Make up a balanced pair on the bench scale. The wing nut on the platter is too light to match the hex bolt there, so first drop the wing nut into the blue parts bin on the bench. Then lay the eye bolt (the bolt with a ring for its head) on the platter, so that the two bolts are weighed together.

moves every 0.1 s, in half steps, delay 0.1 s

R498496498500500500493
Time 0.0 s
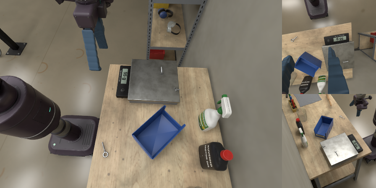C564 R462609354499600499504501600116e407532339

R512502498501502496500
R530516496501502494482
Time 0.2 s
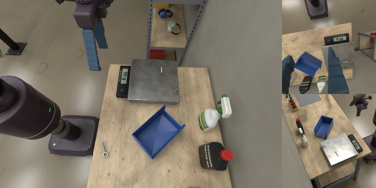C564 R462608354499600500505501600112e407532339

R550530494502504489500
R568540494503506485486
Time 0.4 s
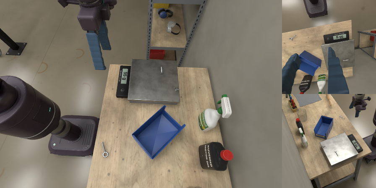C564 R467611353502600500506500600098e408534338

R580546494504506481500
R589550494506508478484
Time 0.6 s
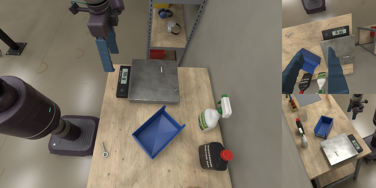C564 R475616353507600501508499600085e412537338

R593550493507508476500
R590550492507508476484
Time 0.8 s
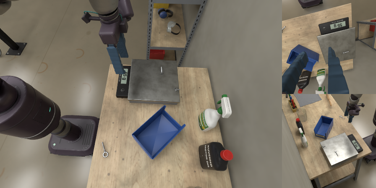C564 R485622352513599503511496599072e416541337

R590550492507510474500
R593552493507510474484
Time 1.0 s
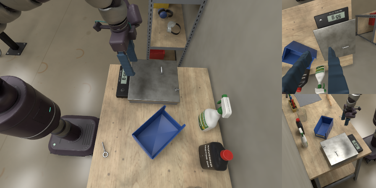C564 R495628352520598504513493599059e420546336

R590550492509510474500
R590552492509510474484
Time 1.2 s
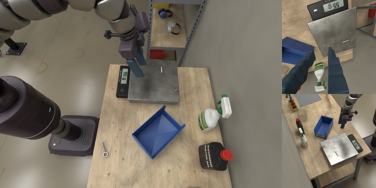C564 R505634351528596506516489598046e424551336

R588550492509510476500
R589550494509510476490
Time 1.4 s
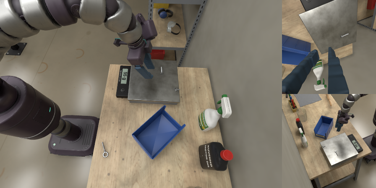C564 R515640350535593508519485597033e428556334

R591550494511512475500
R589552494511512475500
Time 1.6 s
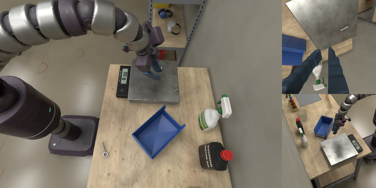C564 R525647350542590509521480596026e433563333

R590550492511512473500
R584558493511512475500
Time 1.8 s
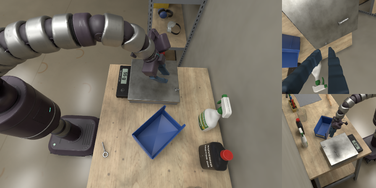C564 R536653349549587511524475594026e438571333

R576558493512512477500
R564562493511510482500
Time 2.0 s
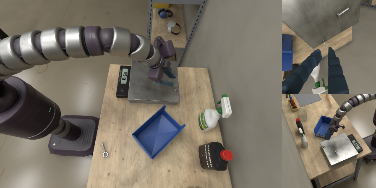C564 R544660349555583512526470592026e442580332

R548552496509506484500
R528550498
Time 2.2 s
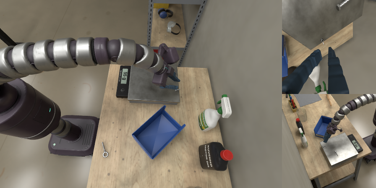C564 R551666348559580513527465590026e446589332

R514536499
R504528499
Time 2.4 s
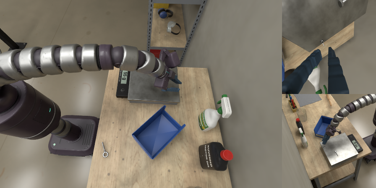C564 R554671348561578514527464589026e447596331

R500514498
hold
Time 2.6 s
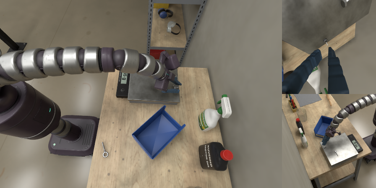C564 R555674348561578514526463589026e448599331

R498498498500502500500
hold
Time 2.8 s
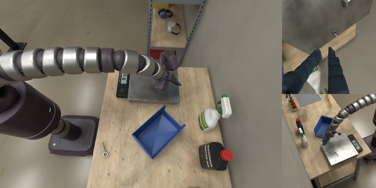C564 R555675348562577514526463589026e448599331

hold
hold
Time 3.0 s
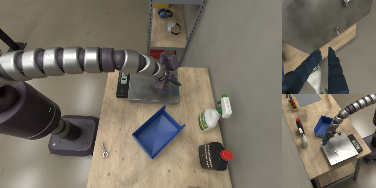C564 R555675348562578513527463589026e448599331

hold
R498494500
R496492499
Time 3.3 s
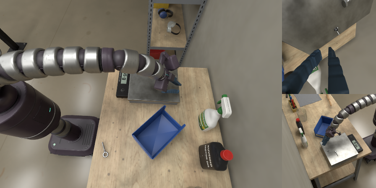C564 R555675348562578513527463589026e448599331

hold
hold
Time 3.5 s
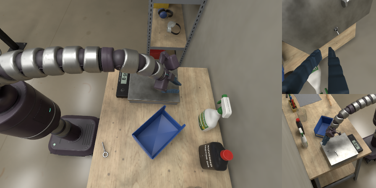C564 R554674348562578513527463589026e448598331

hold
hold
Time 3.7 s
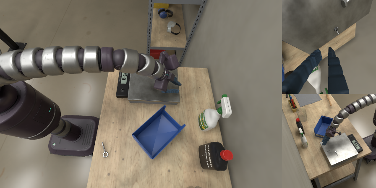C564 R554674348562578513527463589026e448598331

R493492518500498500500
R487488537500492498500
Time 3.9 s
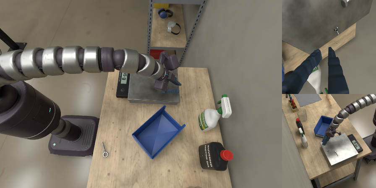C564 R554674348562578513527463589026e448598331

R484486550500484498500
R484486552500476500500
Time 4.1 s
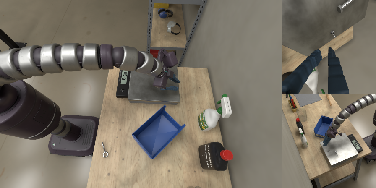C564 R553673354562577516523463590026e447596333

R486490550500474502500
R485494548502474500500
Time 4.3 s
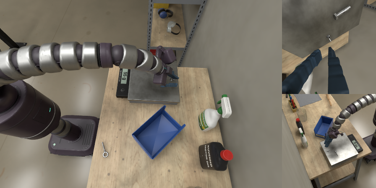C564 R551672359560577521515464592026e447595333

R490502533502482500500
R492508520502490500500
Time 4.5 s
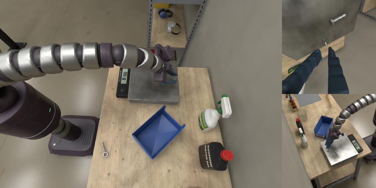C564 R550673364558577526507464593026e447596333

R496506509
R496500501
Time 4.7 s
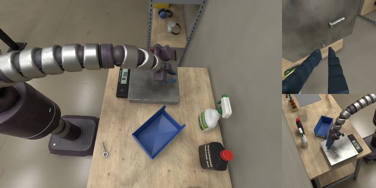C564 R549674366557577528504463593026e447597333

hold
hold
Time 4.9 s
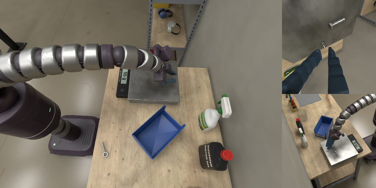C564 R549674366557577528504463593026e447597333

hold
R500500502500502500500
R503504504500504500496
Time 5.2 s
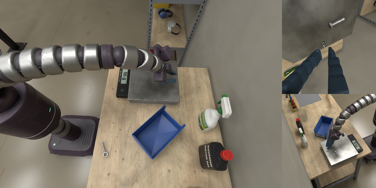C564 R549674366557577528504463593026e447597333

R501506504500504500500
R500506500500504500500
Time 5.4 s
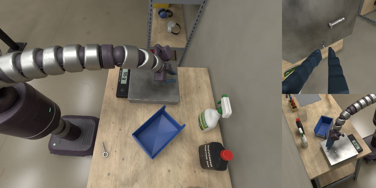C564 R550675367557577527506463593023e448599334

R498504500
R498506500
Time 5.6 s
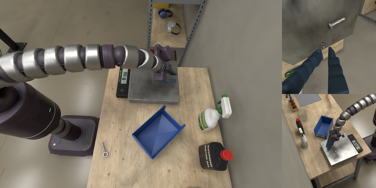C564 R550676367558577527507463593022e448600335

R498506500
R498506498
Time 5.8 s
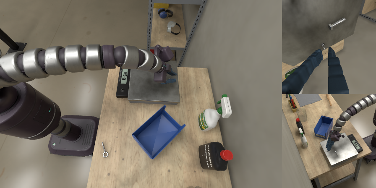C564 R550677367558577526507463593022e448600335

R498504498
R498504498
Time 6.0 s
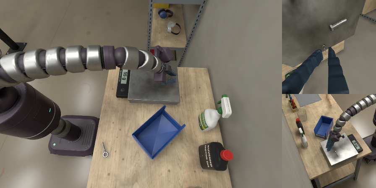C564 R550678367558577526507463593022e448601335

R498504498
R498504498
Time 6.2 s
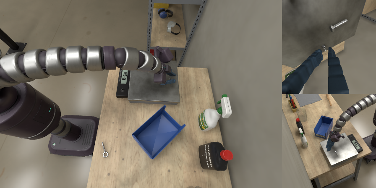C564 R550679367558577526507463593022e448601335

R498504498
R498504498
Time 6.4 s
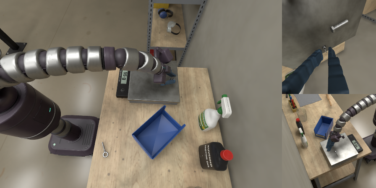C564 R550680367558577526507463593022e448602335

R498502498
R498502498
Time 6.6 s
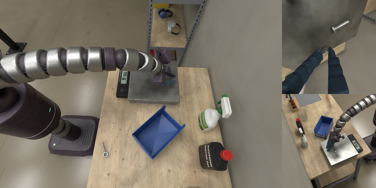C564 R550681367558577526507463593022e448603335

R498502498
R498502498
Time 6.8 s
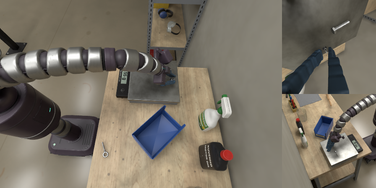C564 R550682367558577526507463593022e448603335

R498502498
R498502498
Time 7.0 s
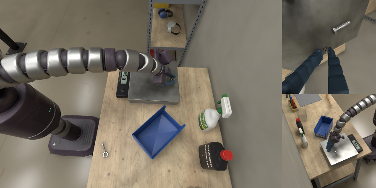C564 R550682367558577526507463593022e448603335

R498502498
R498502498
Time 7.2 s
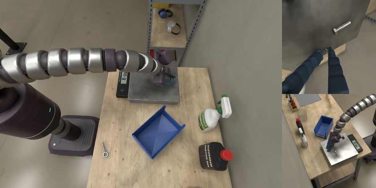C564 R550683367558577526507463593022e448604335

R498496498
hold
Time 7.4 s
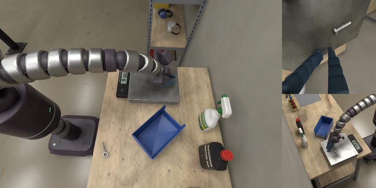C564 R550683367558577526507463593021e448604335

hold
hold
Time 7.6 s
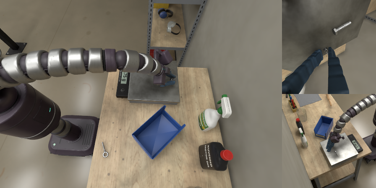C564 R550683367558577526507463593022e449604335

hold
hold
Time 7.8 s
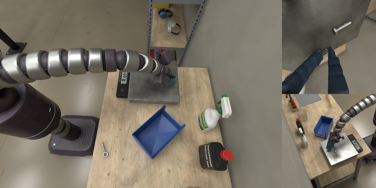C564 R550683367558577526507463593022e448604335

R498496498500500500491
R502500498
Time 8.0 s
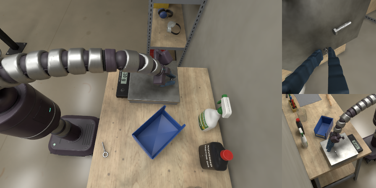C564 R550683367558577526507463593022e448604335

R505502497
R504502497
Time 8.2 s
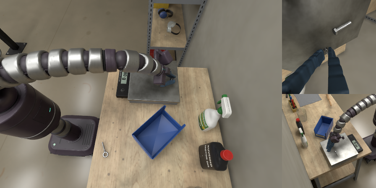C564 R551683367558577526507463593013e449605335

hold
hold
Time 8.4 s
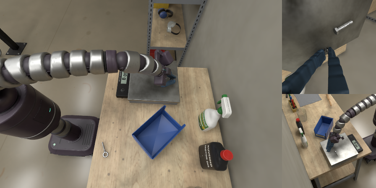C564 R551684367557578526507463593013e449606335

R498496498502502498496
hold
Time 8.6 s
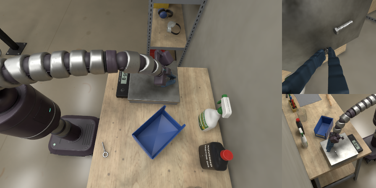C564 R551684367558577526507463593013e449606335

R498498498500500500500
hold
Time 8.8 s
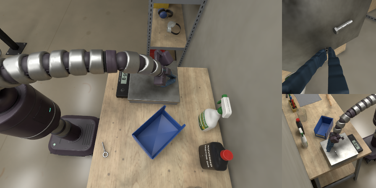C564 R551684367559577526508462592007e449605335

hold
R495496497500508502500
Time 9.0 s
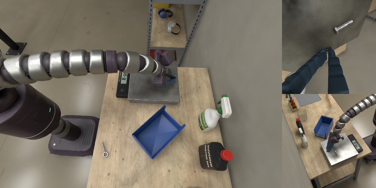C564 R551684367558577526508463592007e449606335

R494496493500518502500
R494496489501524504500
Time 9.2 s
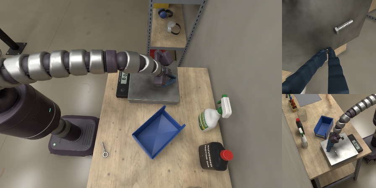C564 R551684366558577525510462592007e449605335

R491498484502530508500
R490496482502532510500
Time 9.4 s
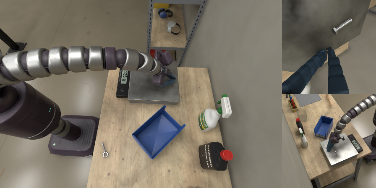C564 R551684365559578520519462591007e448604338

R487498484502532510500
R484498481504532509500
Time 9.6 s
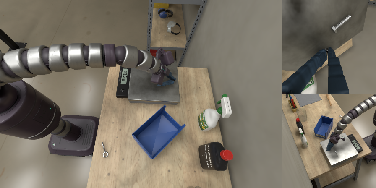C564 R550684363558580514531462587007e447604342

R480498480504530511500
R479498478507530513500
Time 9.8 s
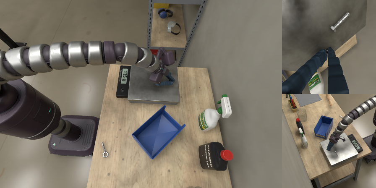C564 R548685361557582509542462582007e447604344

R478498480509530514500
R472502481509528514500
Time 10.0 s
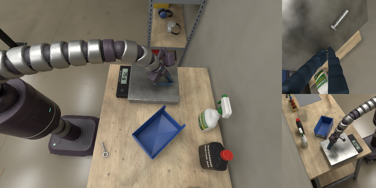C564 R546684359554584505553462576007e447604346

R472498483511528512500
R471498486513528514500
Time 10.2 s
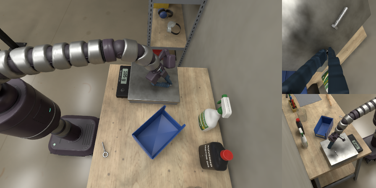C564 R543685357549587502563463568007e447605346

R468500484515526513500
R469500488517524511500
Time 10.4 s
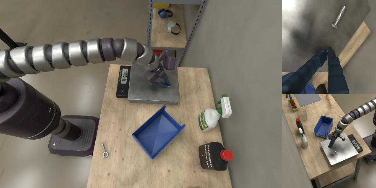C564 R540685355545589502572463559007e447606346

R467498490517522513500
R469500488519518512500
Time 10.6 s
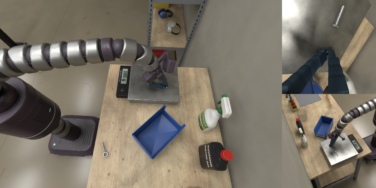C564 R537686354542591504578462549007e446603345

R469500490520514510500
R474498493516508509500
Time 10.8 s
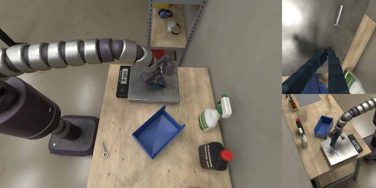C564 R534686353538592507583462541007e446601342

R483496495511504506500
R493496497
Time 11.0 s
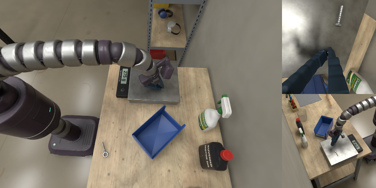C564 R531686353536593511586462535007e445598339

R496498499502500502500
hold
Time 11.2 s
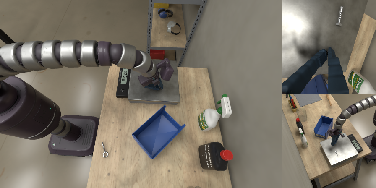C564 R530686352535593513586462534007e445597338

hold
R498496498500500500495
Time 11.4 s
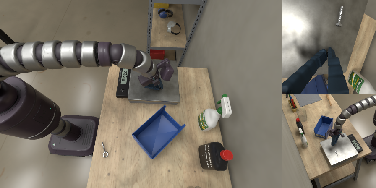C564 R530686353535593514586463534007e445598337

hold
R500496498
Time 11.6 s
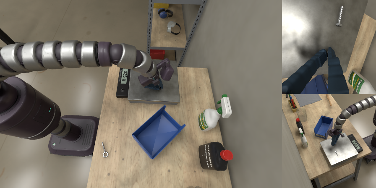C564 R530686353535593514586463534005e445598337

hold
R498492498
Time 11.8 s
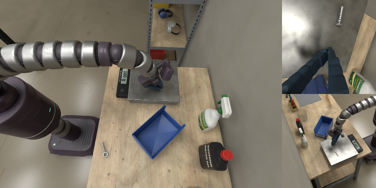C564 R530686353535593514586463534002e445598337

R498482498
R498464498
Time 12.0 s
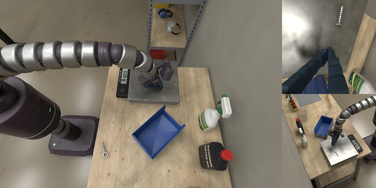C564 R530686353535593514586463534001e445598337

R498444498
R498436498
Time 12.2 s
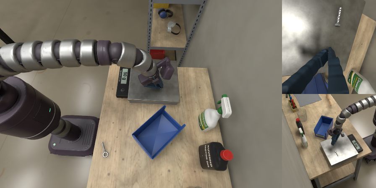C564 R530683353535593514586462534001e445596337

R498446498e503500504
R498466498
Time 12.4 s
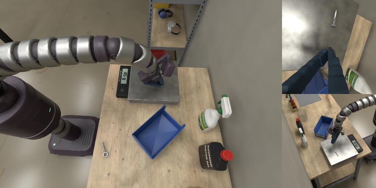C564 R530676353535593514586462534001e444592337

hold
hold
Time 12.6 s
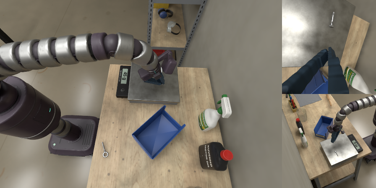C564 R531672352535593514586462534001e444592338

R498498498
hold
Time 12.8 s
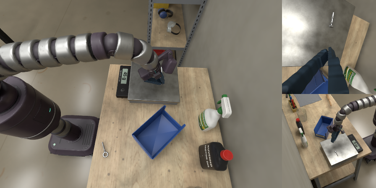C564 R530672352535593514586463534001e444592338

R497494486498498500500
R497492466496496501500
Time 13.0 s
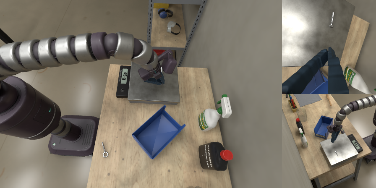C564 R530672352535593514586463534001e444592338

R496488442496496499500
R494482420494494499500
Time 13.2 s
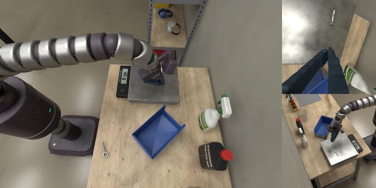C564 R531671349534593513586463536001e445592336

R495476405490492500500
R496476401490490500500
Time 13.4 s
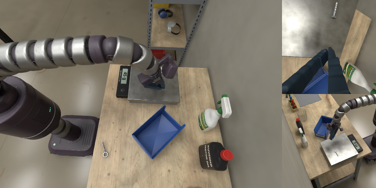C564 R530670341535593511585464538001e444589331

R498478398489490498500
R495476395487492498500
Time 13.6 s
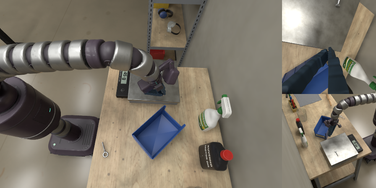C564 R530668330534594509583465543001e444588325

R493478397488492500500e507516454
R495484397488490500500e510526451
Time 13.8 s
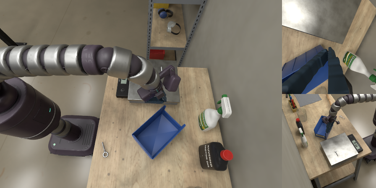C564 R530666319535594507582466547001e444586319

R495502397488490500500e510530447
R496520399488490500500e509534445
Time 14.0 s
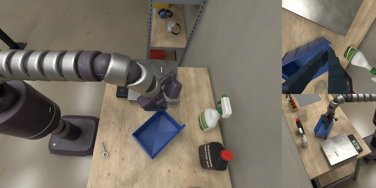C564 R530664308534594504580469552001e444588314

R494546411488490500500e509540455
R497566433490490500500e504546471
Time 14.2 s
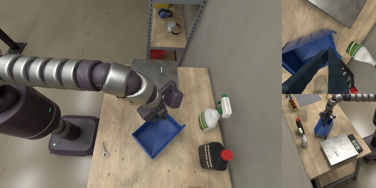C564 R529666296534594501578472556001e445591308

R497578456489490498500e503544487
R497582476489492498500
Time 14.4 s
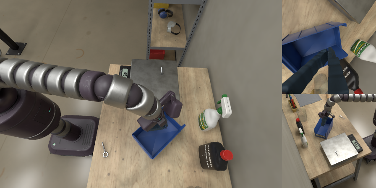C564 R529673289533594499575474560001e446596304

R496574491492494500500
R498556500
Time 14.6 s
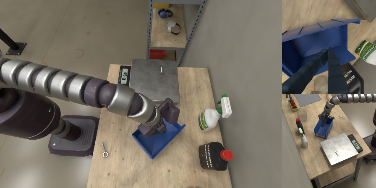C564 R529683285533594497573476564001e446600303

R496544503498500498500
R496528503
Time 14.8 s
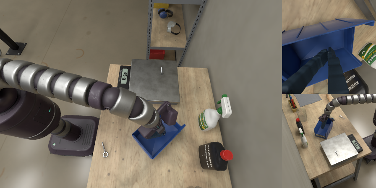C564 R529690285533594496572478565001e447604303

R498512502500500498518
hold
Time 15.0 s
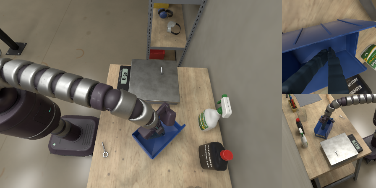C564 R529694285533594496572477565001e447605304

hold
hold
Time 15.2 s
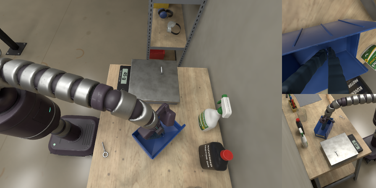C564 R529695285534594496572477565017e447605304

hold
hold
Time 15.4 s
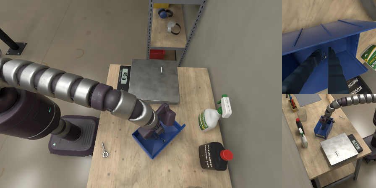C564 R529694285534594496572477565024e447605304

hold
hold
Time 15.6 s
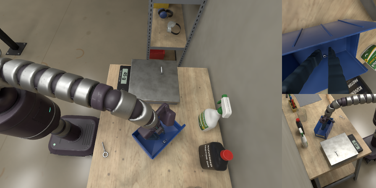C564 R529695285534594496572477565024e447605304

hold
R498476500502510502500
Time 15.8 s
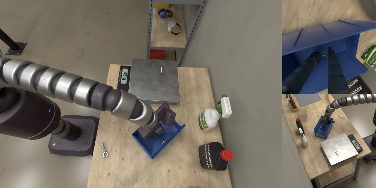C564 R529695285534594496572477565024e447605304

R496452501507520503500
R494428501509530504500
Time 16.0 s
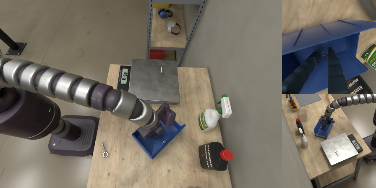C564 R529693285533594495574477563024e447605304

R489414498511538506500
R478406492513544505500
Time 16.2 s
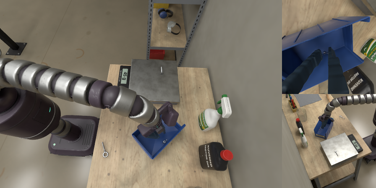C564 R528686285531595495581476554024e447604304

R460412484513546505500
R442430475513546505500e482454493
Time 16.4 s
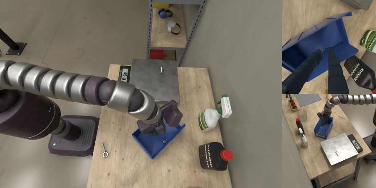C564 R527676284529596494589475538024e447601304

R429446470511544506510e474464501
R418470466510544508500e468482504
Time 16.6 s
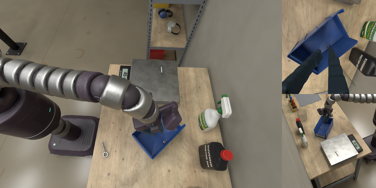C564 R522668282527596495594475521024e445595304

R411492463510546510521e467496501
R408504461510548508500
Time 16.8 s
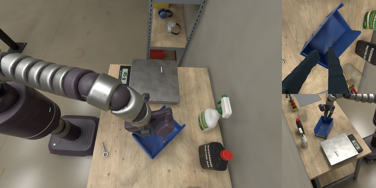C564 R513665278525597494597476504034e440592305

R406508458508550509522e459490500
R402512459508550509500e456466493
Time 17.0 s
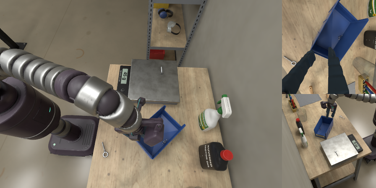C564 R503665274522597494596478486049e435592305

R404514458506550509523e452456485
R416514468506542509500e456458476
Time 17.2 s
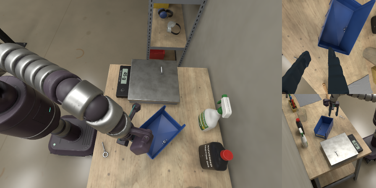C564 R493667269519598494592480467066e429589304

R440508477503530505500e465458468
R458506486503522505500e469456459
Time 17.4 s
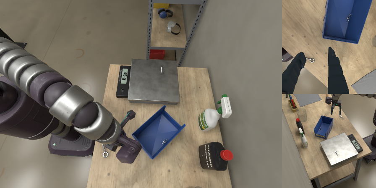C564 R484669265515599493586483452082e423584302

R463504487503520504500e470458451
R460502486503518504500e467464448
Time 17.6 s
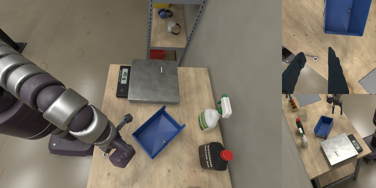C564 R480670263513599493582485444082e420579298

R454508483503522504513e464472442
R440520477505532503500e455480430
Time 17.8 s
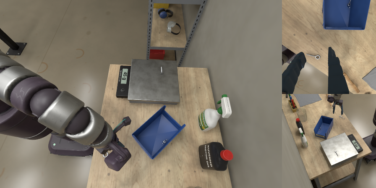C564 R476671262511599492578486438082e416575293

R433532473507540503500e452490424
R429550474509546502500e462508426
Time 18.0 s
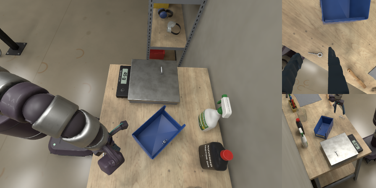C564 R471673259509599490570486430095e411573286

R434566475507548503500e477518435
R447574482507544505500e497526456
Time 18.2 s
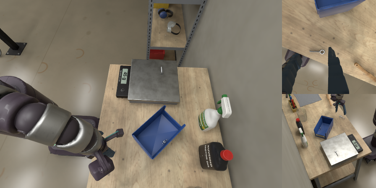C564 R464679256507599490557488419095e407573278

R463574489507536503500e512530467
R477566497504520501500e516532478
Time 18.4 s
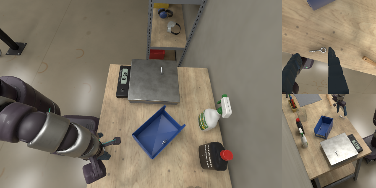C564 R458687253505599490543489410095e406576274

R485550499e515526483
R490536502e514518487
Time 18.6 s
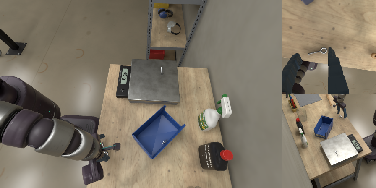C564 R456695253503600491535490407095e408579272

R495522503502500500500e511512494
Re505506497
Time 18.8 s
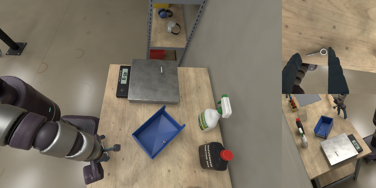C564 R455699253502600491535491407095e410581271

R496500501
hold
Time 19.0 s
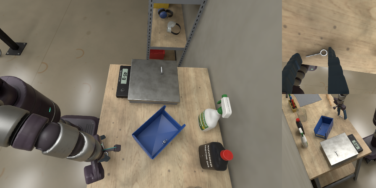C564 R455701253502600491535491407095e410581270

hold
hold
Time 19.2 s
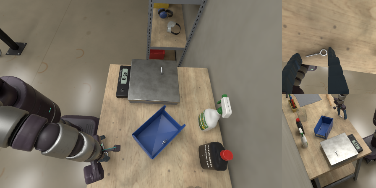C564 R455701253503600491535491407095e410581270

hold
R499498504
hold
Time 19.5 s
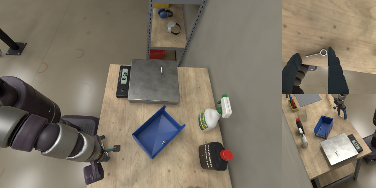C564 R455701253503600492535491407095e410582270

hold
hold
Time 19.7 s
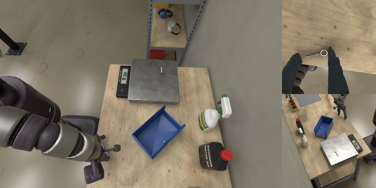C564 R455701253503600492535491407095e410582270

R496498501
R494502499500496500500
R493506497500494500500
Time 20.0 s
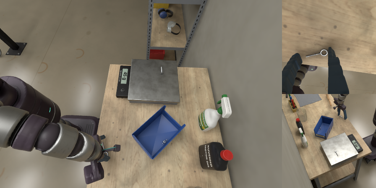C564 R455701253503600492535491407095e410582270

R496508499500494500500
R496508499
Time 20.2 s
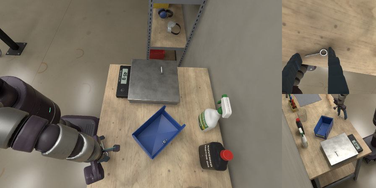C564 R455702252503600492537491408095e410582269

R496506501
R498504502
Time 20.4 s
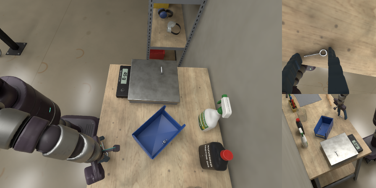C564 R454704252503600492538491408095e410583269

R498504502
R498504502
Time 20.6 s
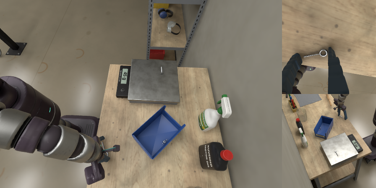C564 R454704252503600492538491408095e410584269

R498502500
R498496502
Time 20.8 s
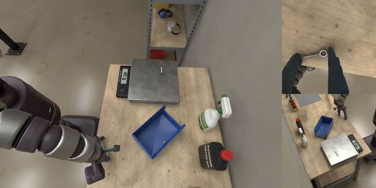C564 R454705252503600492538491408095e410584269

hold
hold
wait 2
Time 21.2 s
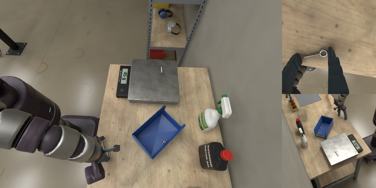C564 R454705252503600492538491408095e410584269

hold
R497496505500500498492
R496496509500500498481
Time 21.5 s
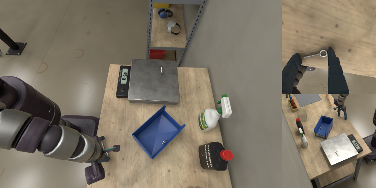C564 R454705252503600492538491408095e410584269

hold
hold
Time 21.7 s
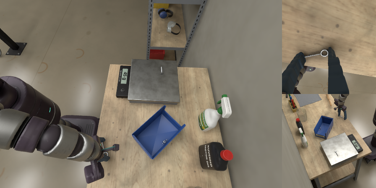C564 R454705253504600491538491408083e409584269

hold
R498494502
R498486502500500500490
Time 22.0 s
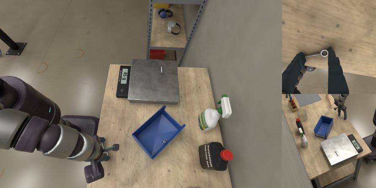C564 R454705253504600492538491408083e409584269

R496474503
R496454503
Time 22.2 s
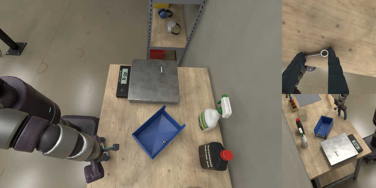C564 R454704253504600492538491408083e409583269

R496438501
R498440500
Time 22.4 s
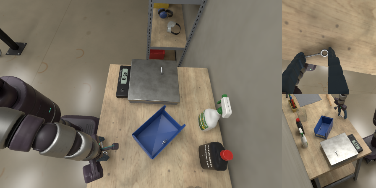C564 R454700253504600491538490408083e408580269

R498456500
R498476500500500502500
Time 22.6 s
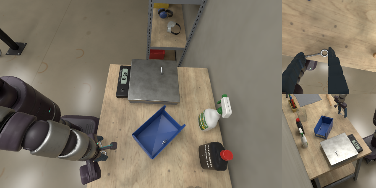C564 R454693253504600492538491408083e406575269

hold
hold
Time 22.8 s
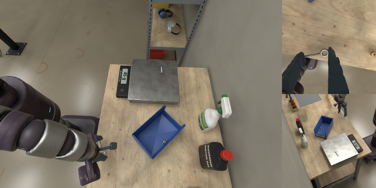C564 R454690253504600492538491408083e405574269

R508492521500496500500
R522488540500494500500
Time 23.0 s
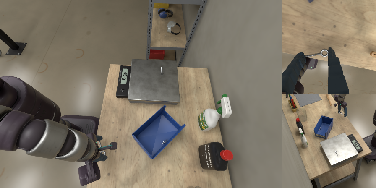C564 R454690253503600492538491408083e405574269

R535486560498492500500
R541486573498490500500
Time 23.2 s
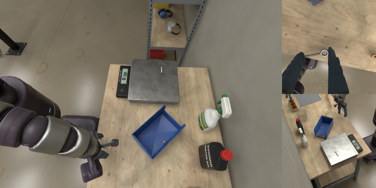C564 R457689257504600492541492409083e408573272

R545484581500488500500
R548482584502486500500
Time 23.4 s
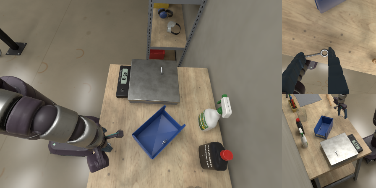C564 R461688265503600492544491411083e412572278

R552480587502486498500
R552482587500486498500
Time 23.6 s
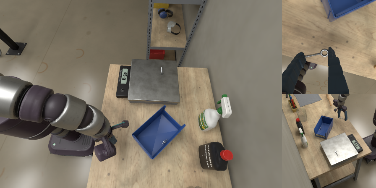C564 R467687274503600493549492413083e416572286

R552482587500486498500
R552482585500488498500
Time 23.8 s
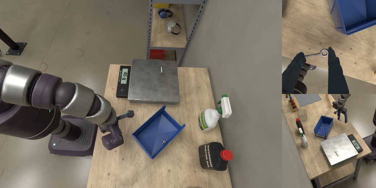C564 R473685284504600493553492416083e421572294

R548484586500488498500
R550482586500486498500
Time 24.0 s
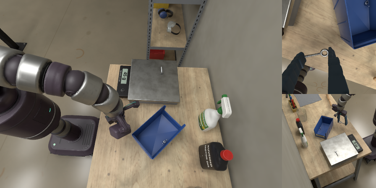C564 R478683293504600493557492418083e425572302

R552482583500486498500
R552484583498488498500
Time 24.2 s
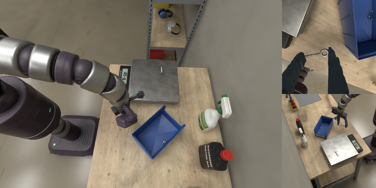C564 R484682303504600494561493421083e429573311

R552482583497488496500
R550484584499486496500
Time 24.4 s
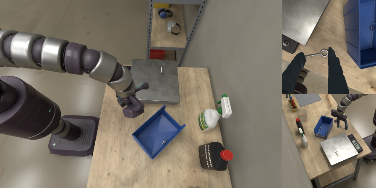C564 R490680312504600494565492424083e433575319

R552486583500486498500
R551492581500488498500
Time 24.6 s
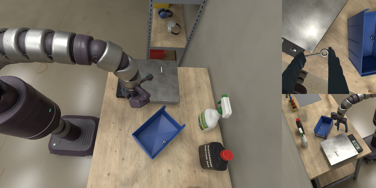C564 R496678322506600494569492428083e436578328

R548502576499490496500
R542510565500490498500
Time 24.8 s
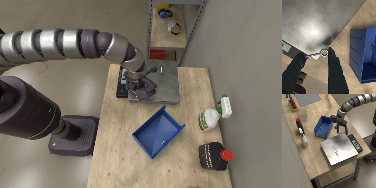C564 R501678331505600494572492431083e440584336

R530522547e531564520
R521530532e523548503
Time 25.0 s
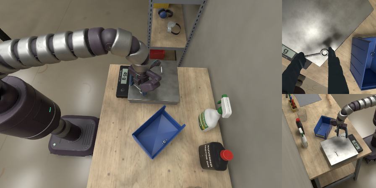C564 R506678339506600494574491434083e444592342

R509526516502500498500e514524497
R503522504e507510494
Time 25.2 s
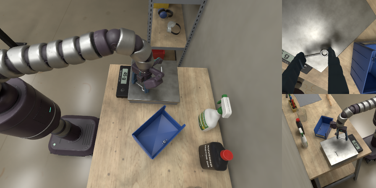C564 R509682344506600493575491435083e446598343

R500510498e505504493
R497506495
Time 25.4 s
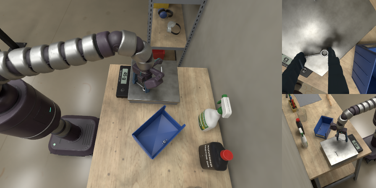C564 R509685345506600493575491435083e447599343

hold
R497496496
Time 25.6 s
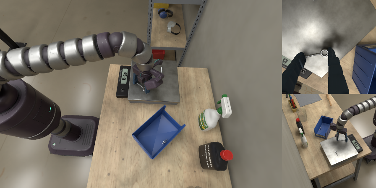C564 R509686345507600494575491435083e447598342

hold
hold
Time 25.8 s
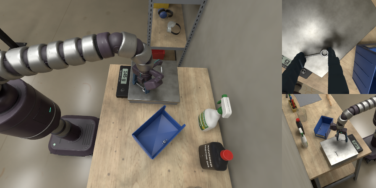C564 R509686344507600494575491435083e447598342

hold
hold
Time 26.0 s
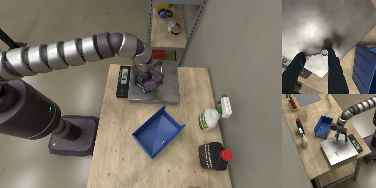C564 R509686344507600494575491435083e447598342

R497496496
R497496495
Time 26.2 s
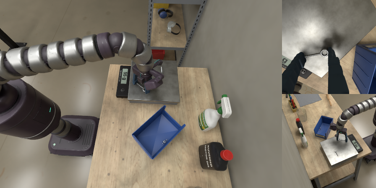C564 R509686344507600494575491435083e447598342

hold
hold
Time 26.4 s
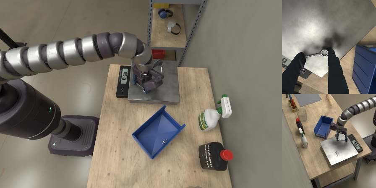C564 R509686344507600494575491435083e447598342

hold
R498496498500500500514
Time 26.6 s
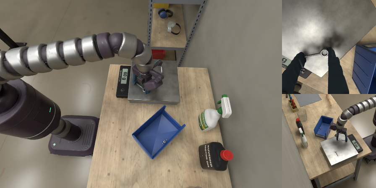C564 R509686344507600494575491435083e447598342

R498494498500500500513
R500490498
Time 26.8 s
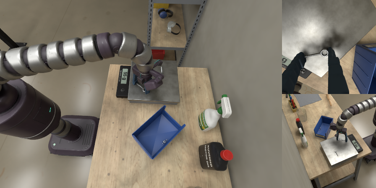C564 R509686344507600494575491435084e447598342

R501482496
R501468494e510510490
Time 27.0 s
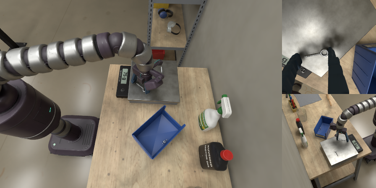C564 R510685344507600494575491435096e447598342

R499452494e509504482
R495446497e511510482
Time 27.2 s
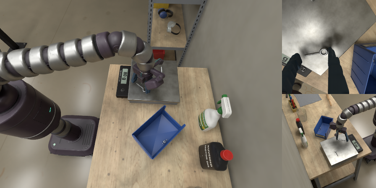C564 R510682343507600494575491435096e447598341

R493466497e509526486
R494490499e509532492
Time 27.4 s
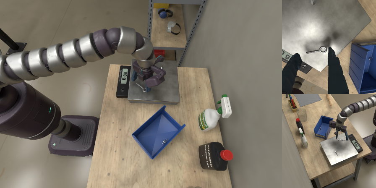C564 R510676343507600494575491435096e447596339

Re505518495
hold
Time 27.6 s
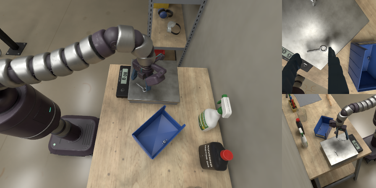C564 R510675343507600494575491435096e448599339

hold
hold
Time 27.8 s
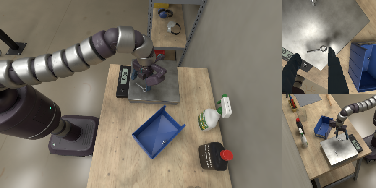C564 R510675343507600494575491434096e448600338

hold
hold
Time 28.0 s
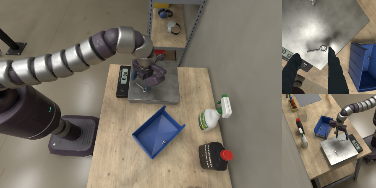C564 R510676343506600494575491434096e448600338

R494498499e503522504
R492498500e503532505
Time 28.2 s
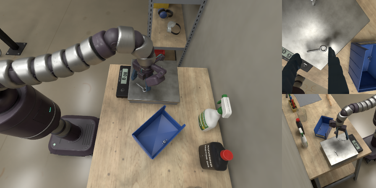C564 R510675343506600494575491434096e448600338

hold
hold
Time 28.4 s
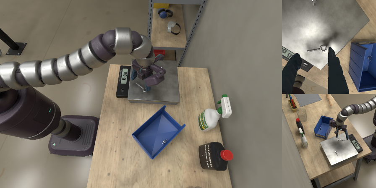C564 R510676343507600494575491434096e449606339

hold
R491486498e493468516
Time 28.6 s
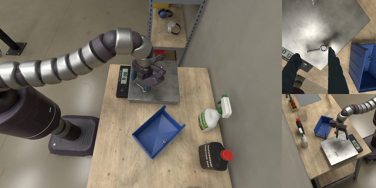C564 R510676343507600494575491434096e449605339

R485478497e483450528
R480472500500500500500e478434523
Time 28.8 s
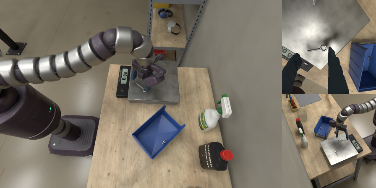C564 R509675343506600494575492435096e448603340

R477460499e474426513
R468440494e467412507
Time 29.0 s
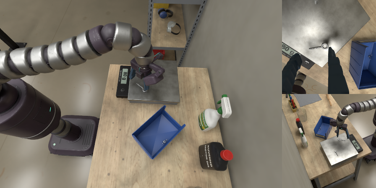C564 R507672343506600494575492434096e446596342

R456428495e461402498
R458426494500500500500e465414489
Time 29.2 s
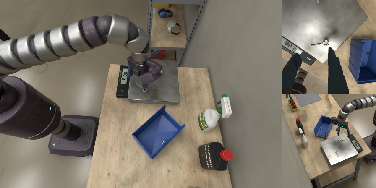C564 R504666343507600494575491435096e442585343

R465436491e475442489
R476454491
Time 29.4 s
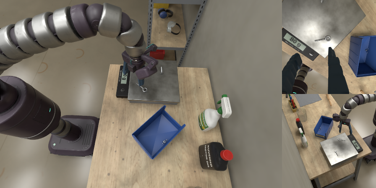C564 R499658342507600494576491435096e437574342

R485468495
hold
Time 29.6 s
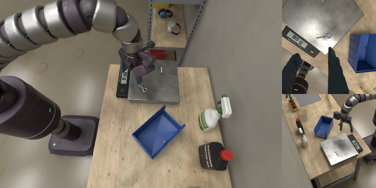C564 R497654342507600495575491435096e434568340

hold
R500498498
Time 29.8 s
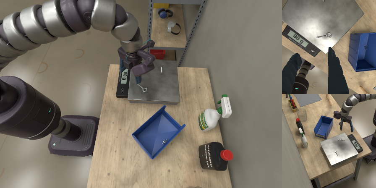C564 R497653342506600494575491435096e433568340

hold
hold
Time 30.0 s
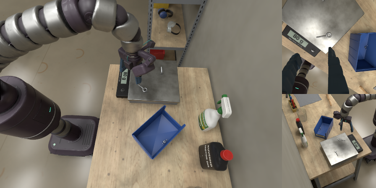C564 R497653342506600494575492435096e434568340

hold
R502494498
hold
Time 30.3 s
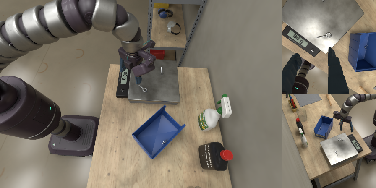C564 R497653342506600494575492435096e434568340

hold
hold
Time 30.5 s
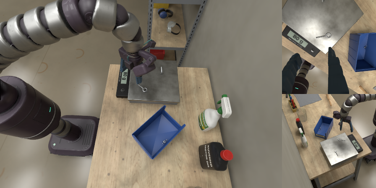C564 R498653341506600494575492435096e434569341

hold
hold
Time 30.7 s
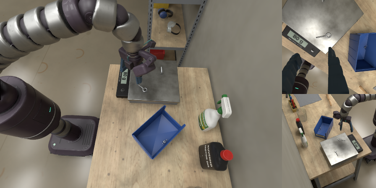C564 R498653341506600494575492435096e434569341

hold
hold
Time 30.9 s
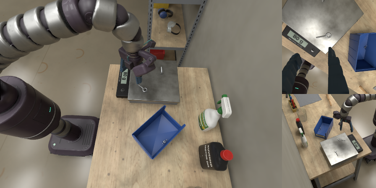C564 R498653341506600494575492435096e434569341

hold
hold
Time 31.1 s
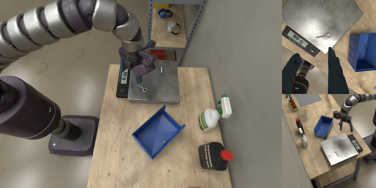C564 R498653341506600494575492435096e434569341

hold
hold
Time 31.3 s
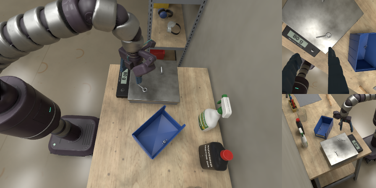C564 R498653341506600494575492435096e434569341

done
